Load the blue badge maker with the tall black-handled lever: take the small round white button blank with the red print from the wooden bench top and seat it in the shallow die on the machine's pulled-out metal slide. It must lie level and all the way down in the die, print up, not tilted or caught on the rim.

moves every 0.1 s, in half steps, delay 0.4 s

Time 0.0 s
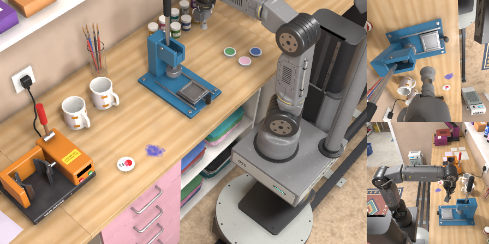C552 R519804587500600500574500433040e582758528

hold
R494504492500502500500
R484508480500504500500
R469516458500510500500
R455526438500514500500
R445530426500516500500
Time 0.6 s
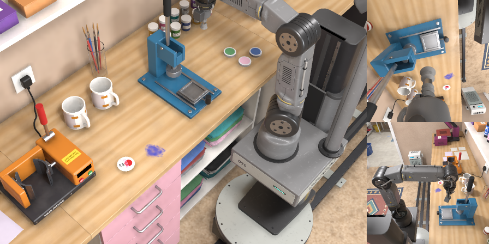C552 R518805586500600500574500433040e583758528

R441532424500518500500
R441534421500518500500
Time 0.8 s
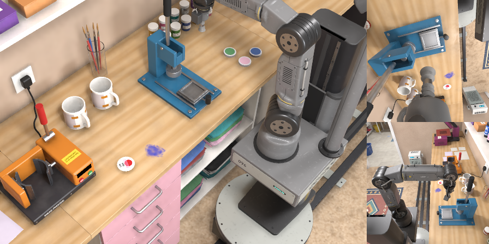C552 R515806582500600500572500430040e583758528

R443534417500518500500
R442532419498518501500
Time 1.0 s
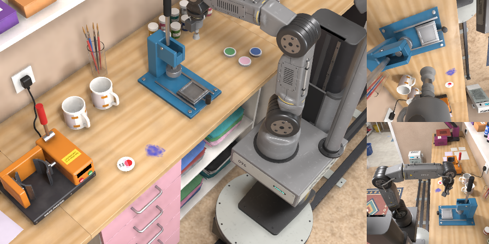C552 R509810574500600500567500426040e582758527

R441534421498518501500
R442536423500518500500
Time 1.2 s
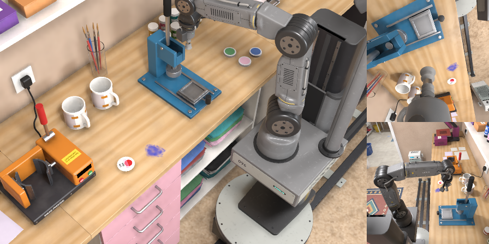C552 R502814565500600500562500422040e580758527

R445536424500518500500
R445536424498518501500
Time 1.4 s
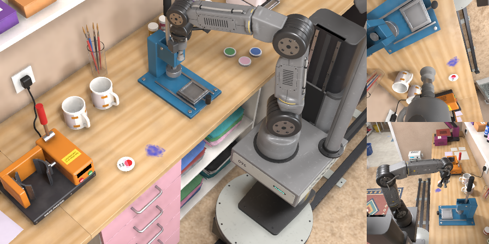C552 R496817556500600500556500417040e577758526

R444538425499516503500
R445542426501516502500
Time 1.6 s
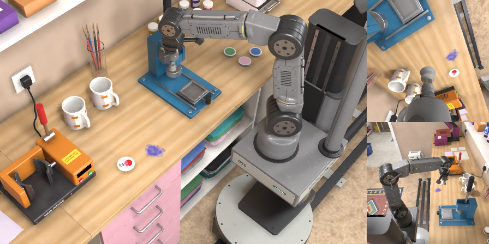C552 R490821547500600500550500414040e573758525

R445544426500518500500
R447548427498518501500
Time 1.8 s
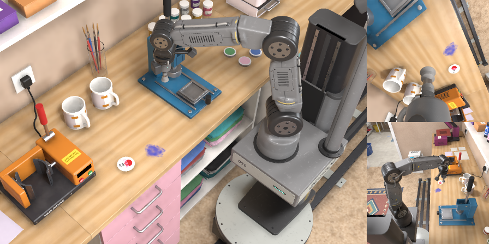C552 R483825539500600500544500410040e568759524

R449552426498518501500
R449556429498518501500
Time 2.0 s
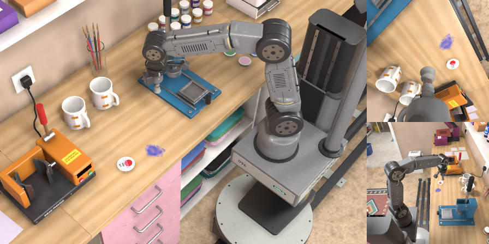C552 R477830530500600500538500408040e562761523

R449562433500518500500
R454568440501518502500
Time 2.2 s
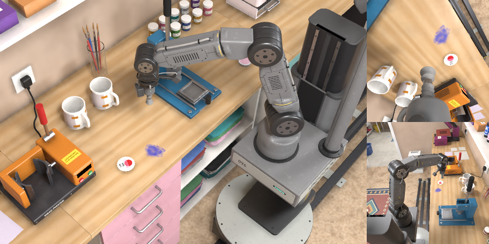C552 R471835522500600500532500405040e556763521

R463576446501518502500
R471582457498516501500
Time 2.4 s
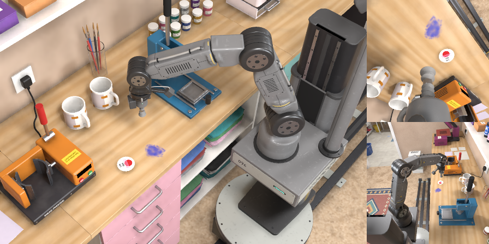C552 R466841514500600500525500403040e549766518

R476586468498516501500
R484574480498514501500
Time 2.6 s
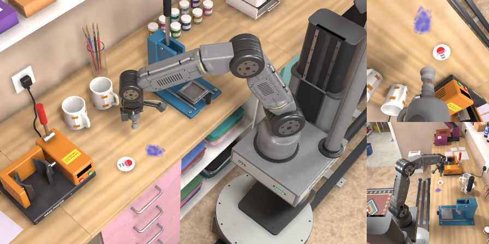C552 R460849507500600500518500402040e542770515

R492554491500510500500
R498530497501506502500e487510502
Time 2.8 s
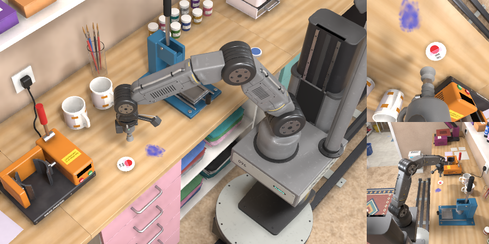C552 R457858502500600500512500401040e537774512

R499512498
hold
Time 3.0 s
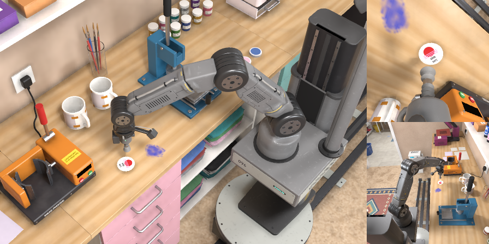C552 R455867499500600500506500400040e532778510

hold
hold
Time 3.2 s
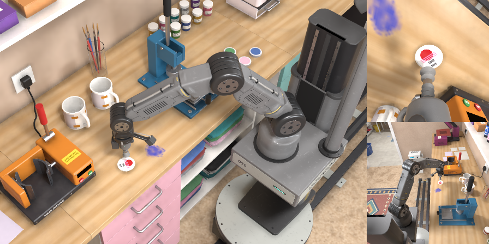C552 R454871499500600500503500400040e531779510

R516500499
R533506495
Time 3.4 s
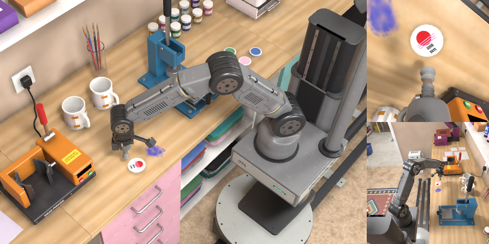C552 R454871499500600500503500400040e531779510

R550522492
R560542493499500498460
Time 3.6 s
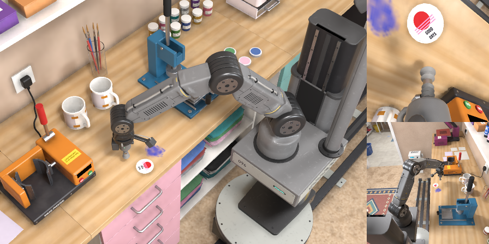C552 R454871499499600500503500400040e531779510

R544546494
R519540496500500500500
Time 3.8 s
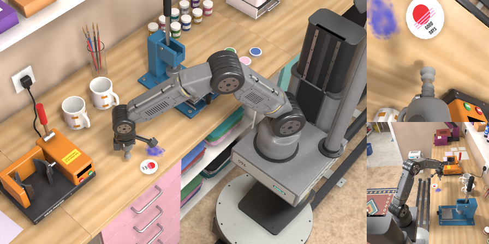C552 R458871498499600500503500400040e533778510

R504530499
R500520500
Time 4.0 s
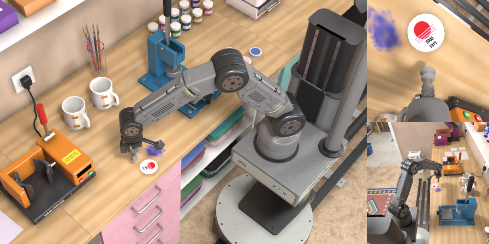C552 R465876498500600500503500400040e535776510

hold
hold
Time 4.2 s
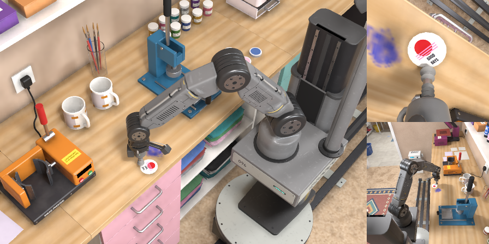C552 R467881497500600500503500400000e534776509

R500502500
hold
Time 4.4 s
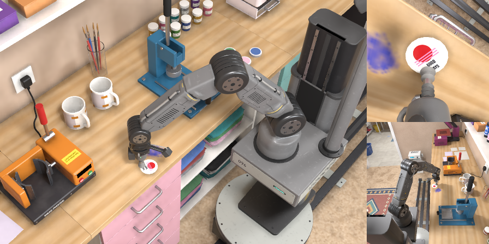C552 R467883497500600500503500400000e533777509

R500500500500500500540
R500486500
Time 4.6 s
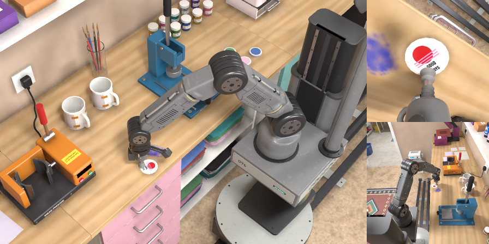C552 R467883497500600500503500400000e533777509

R504476499
R521476498
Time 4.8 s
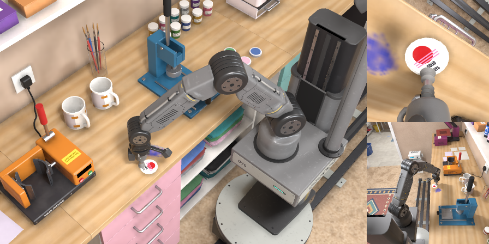C552 R467883497500600500503500400000e533777509

R534484496500500500481
R528504495
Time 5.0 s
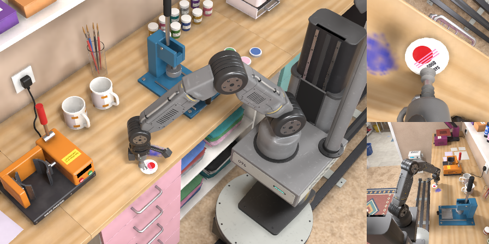C552 R467882497500600500503500400000e534777509

R513524498
R504528499
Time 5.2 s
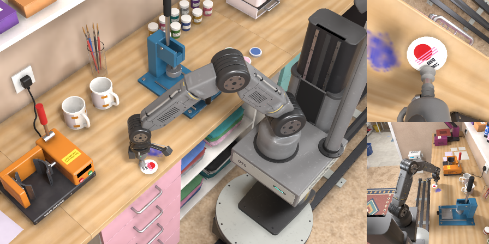C552 R469879497500600500503500400040e536775509

R503520501
hold
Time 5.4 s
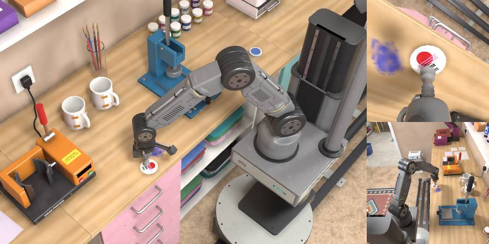C552 R472879497499600500503500400040e538773509

hold
R502492499
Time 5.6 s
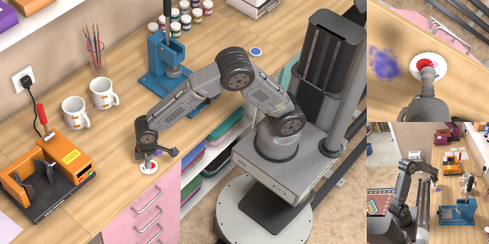C552 R473883497500600500503500400000e537774509

R501474502
R504446509
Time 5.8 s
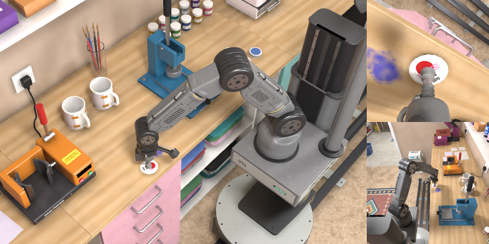C552 R473883497499600500503500400000e537774509

R510430518
R511442519
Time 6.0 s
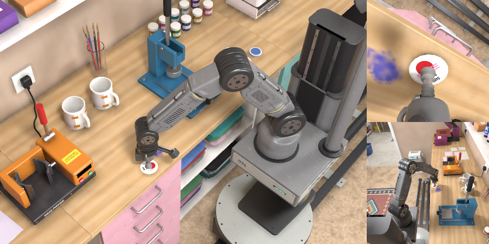C552 R473882497500600500503500400000e537774509

R508464519
R505484511
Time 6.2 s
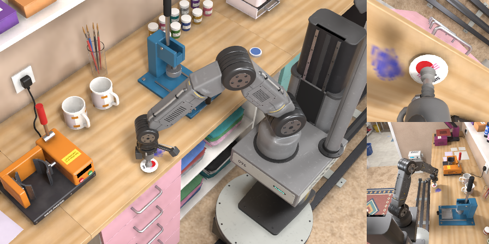C552 R473877498499600500503500400000e541772510

hold
hold
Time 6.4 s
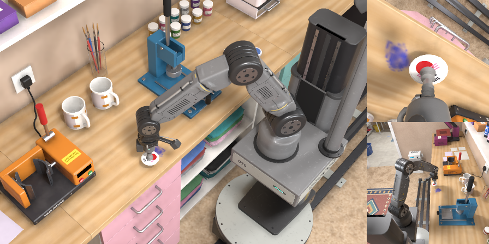C552 R475870500499600500503500400000e545769512

hold
R505492514
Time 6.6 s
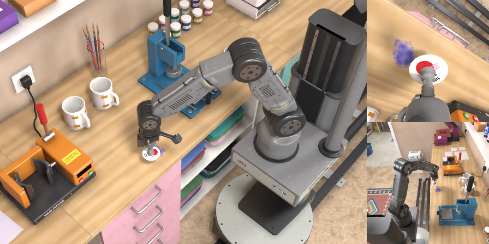C552 R475868501499600500503500400000e546768512

R513484530
R526478555
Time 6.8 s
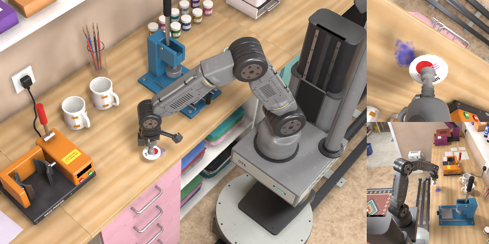C552 R475868501500600500503500400000e546768512

R535476576
R541478588
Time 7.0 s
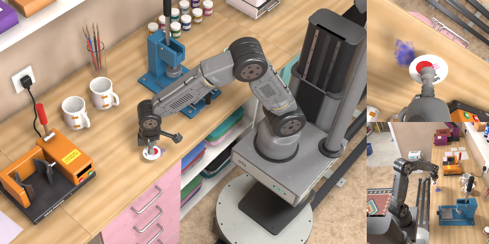C552 R476867502500600500503500400000e547767513

R542482590
R543486592
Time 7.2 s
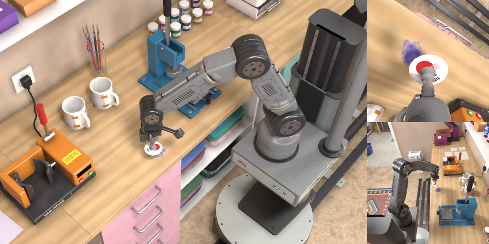C552 R478865508499600500503500400000e550765515

R546490592
R546494592
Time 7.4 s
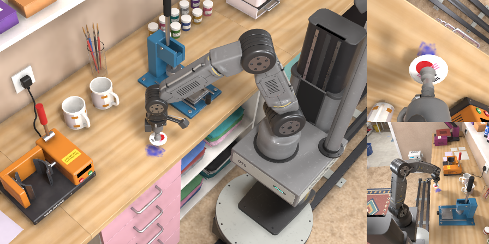C552 R483862518499600499503500400000e555763519

R545496590
R543500592
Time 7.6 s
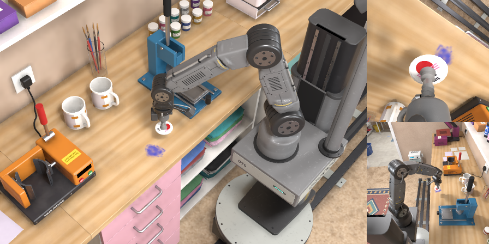C552 R488861528499600499503499400000e560761522

R543504592
R543508594
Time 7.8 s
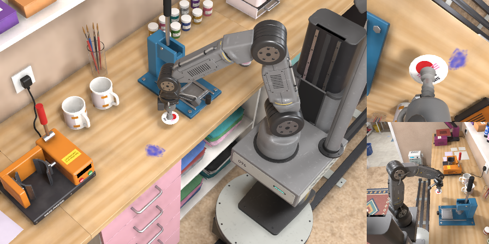C552 R493860538499600499503499400000e563760524

R543510594
R543516592
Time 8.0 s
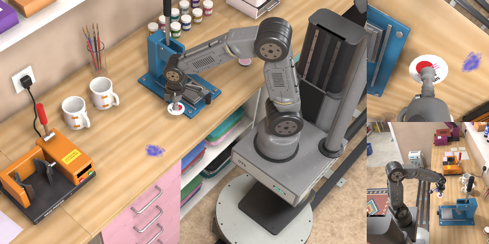C552 R498860548499600499503499400000e566760526

R542520585
R530520565
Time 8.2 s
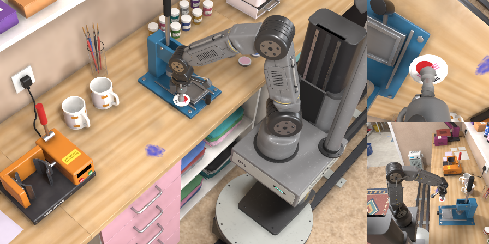C552 R502860559499600499503499400000e566760528

R517518539
R507512517
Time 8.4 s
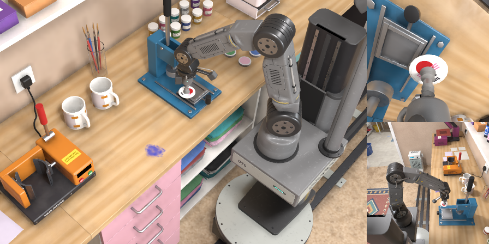C552 R507862569500600499503499400000e565760530

hold
hold
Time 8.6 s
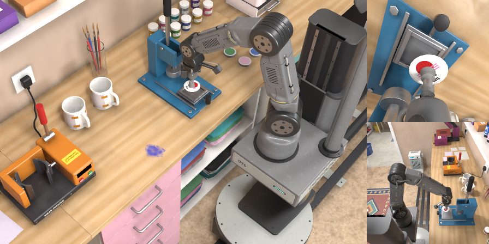C552 R511864577500600499503499400000e563761532

hold
R496512498
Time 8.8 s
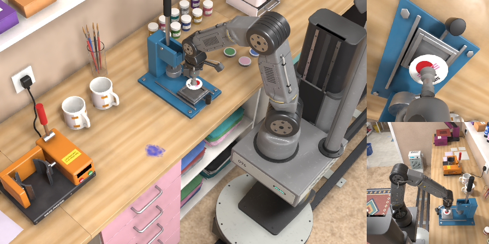C552 R512866579500600500503500400000e562761533

R494526495
R495528496
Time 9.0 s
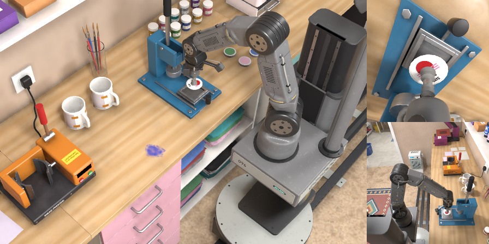C552 R512866579500600500503500400000e562761533

R499524498
R500520500
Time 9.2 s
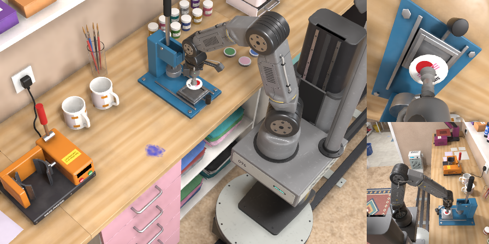C552 R511867579500600500503500400000e561762533

R500518500
R500516500
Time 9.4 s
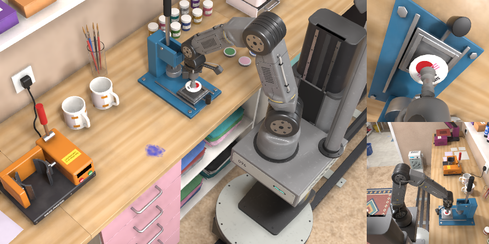C552 R511870578500600500503500400000e558763534

R500514500
R500510500
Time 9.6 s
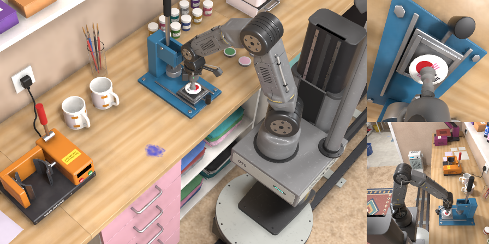C552 R511873578500600500503500400000e557763535

hold
hold
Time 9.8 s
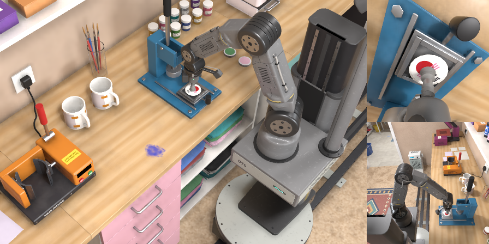C552 R511874578500600500503500400000e556764535

R500502500500500500530
hold
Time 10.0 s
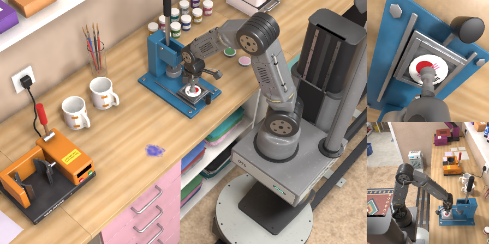C552 R511875578499600500503500400000e555764535

hold
hold
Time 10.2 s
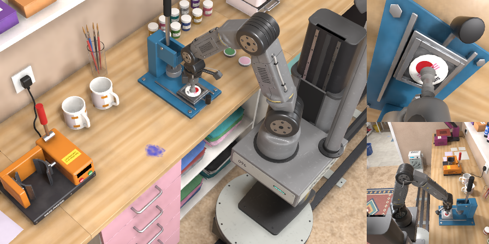C552 R511875578499600500503500400000e555764535

hold
hold
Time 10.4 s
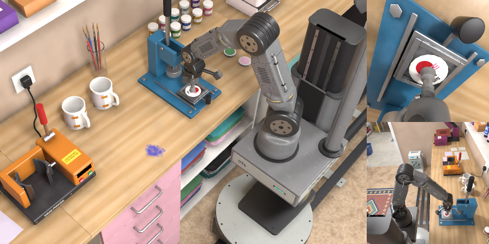C552 R511875578499600500503500400000e555764535

R499496498
R499486498
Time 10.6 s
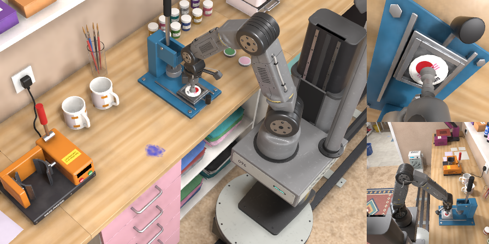C552 R511875578499600500503500400040e555764535

R502464499
R503434498
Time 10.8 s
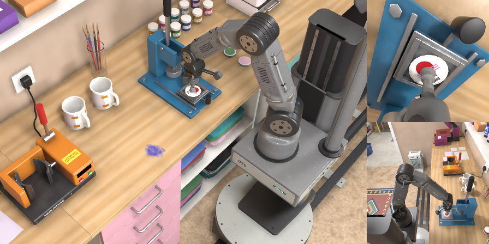C552 R511875578499600500503500400040e555764535

R505416494
R510410490
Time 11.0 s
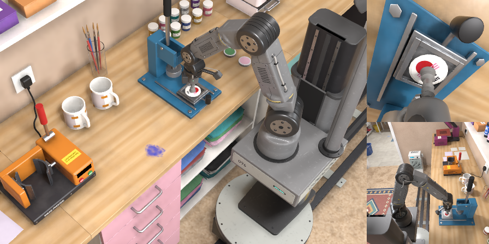C552 R511874578499600500503500400040e556764535

R512420492
R510442493
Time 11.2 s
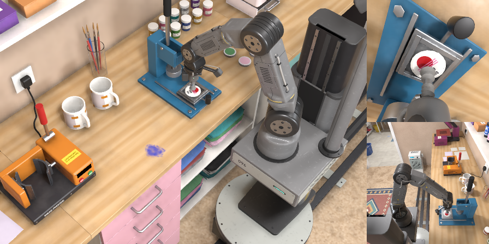C552 R511867578499600500503500400040e561762533

R505468497
R502488499
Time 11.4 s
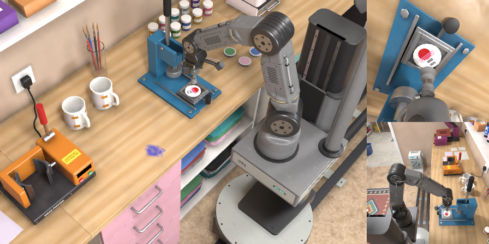C552 R512857577499600500503500400040e569759531

hold
hold
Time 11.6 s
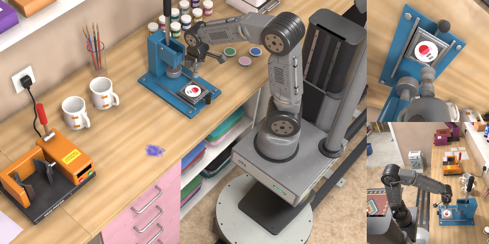C552 R513850576499600500503500400040e574758529

R500500500
hold
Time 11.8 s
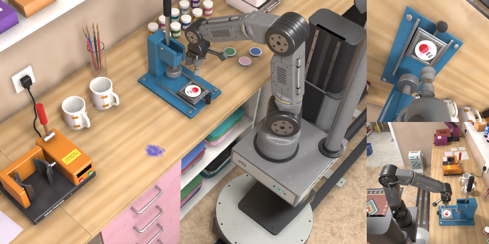C552 R514849576499600500503500400040e575758529

hold
hold
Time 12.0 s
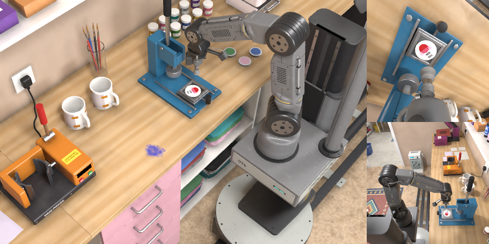C552 R514849576499600500503500400040e575758529

hold
hold
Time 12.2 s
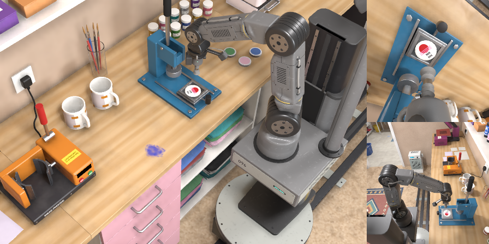C552 R514849576499600500503500400040e575758529

hold
hold
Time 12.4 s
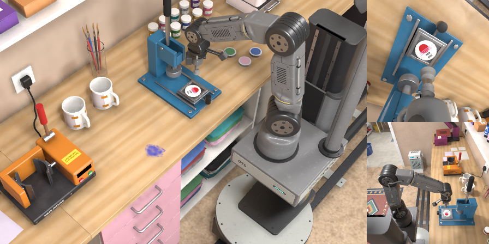C552 R514849576499600500503500400040e575758529

hold
hold
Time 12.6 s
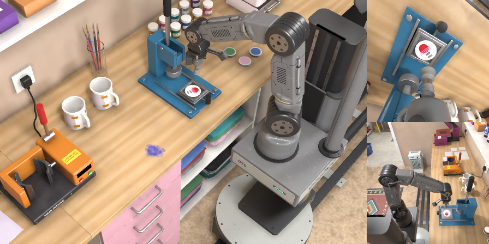C552 R514849576499600500503500400040e575758529

hold
hold
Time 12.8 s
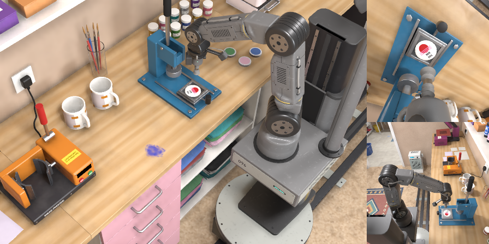C552 R514849576499600500503500400040e575758529

hold
hold
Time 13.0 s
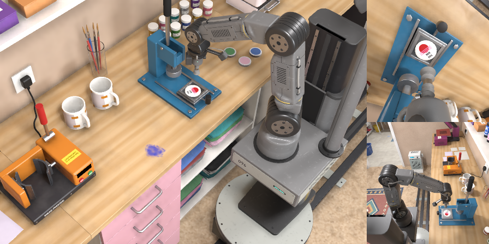C552 R514849576499600500503500400040e575758529

hold
hold
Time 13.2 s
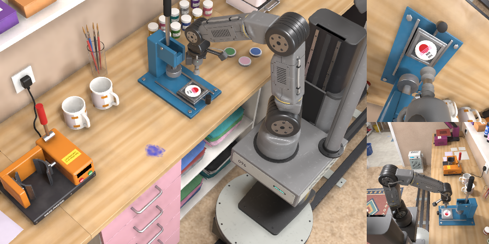C552 R514849576499600500503500400040e575758529

done
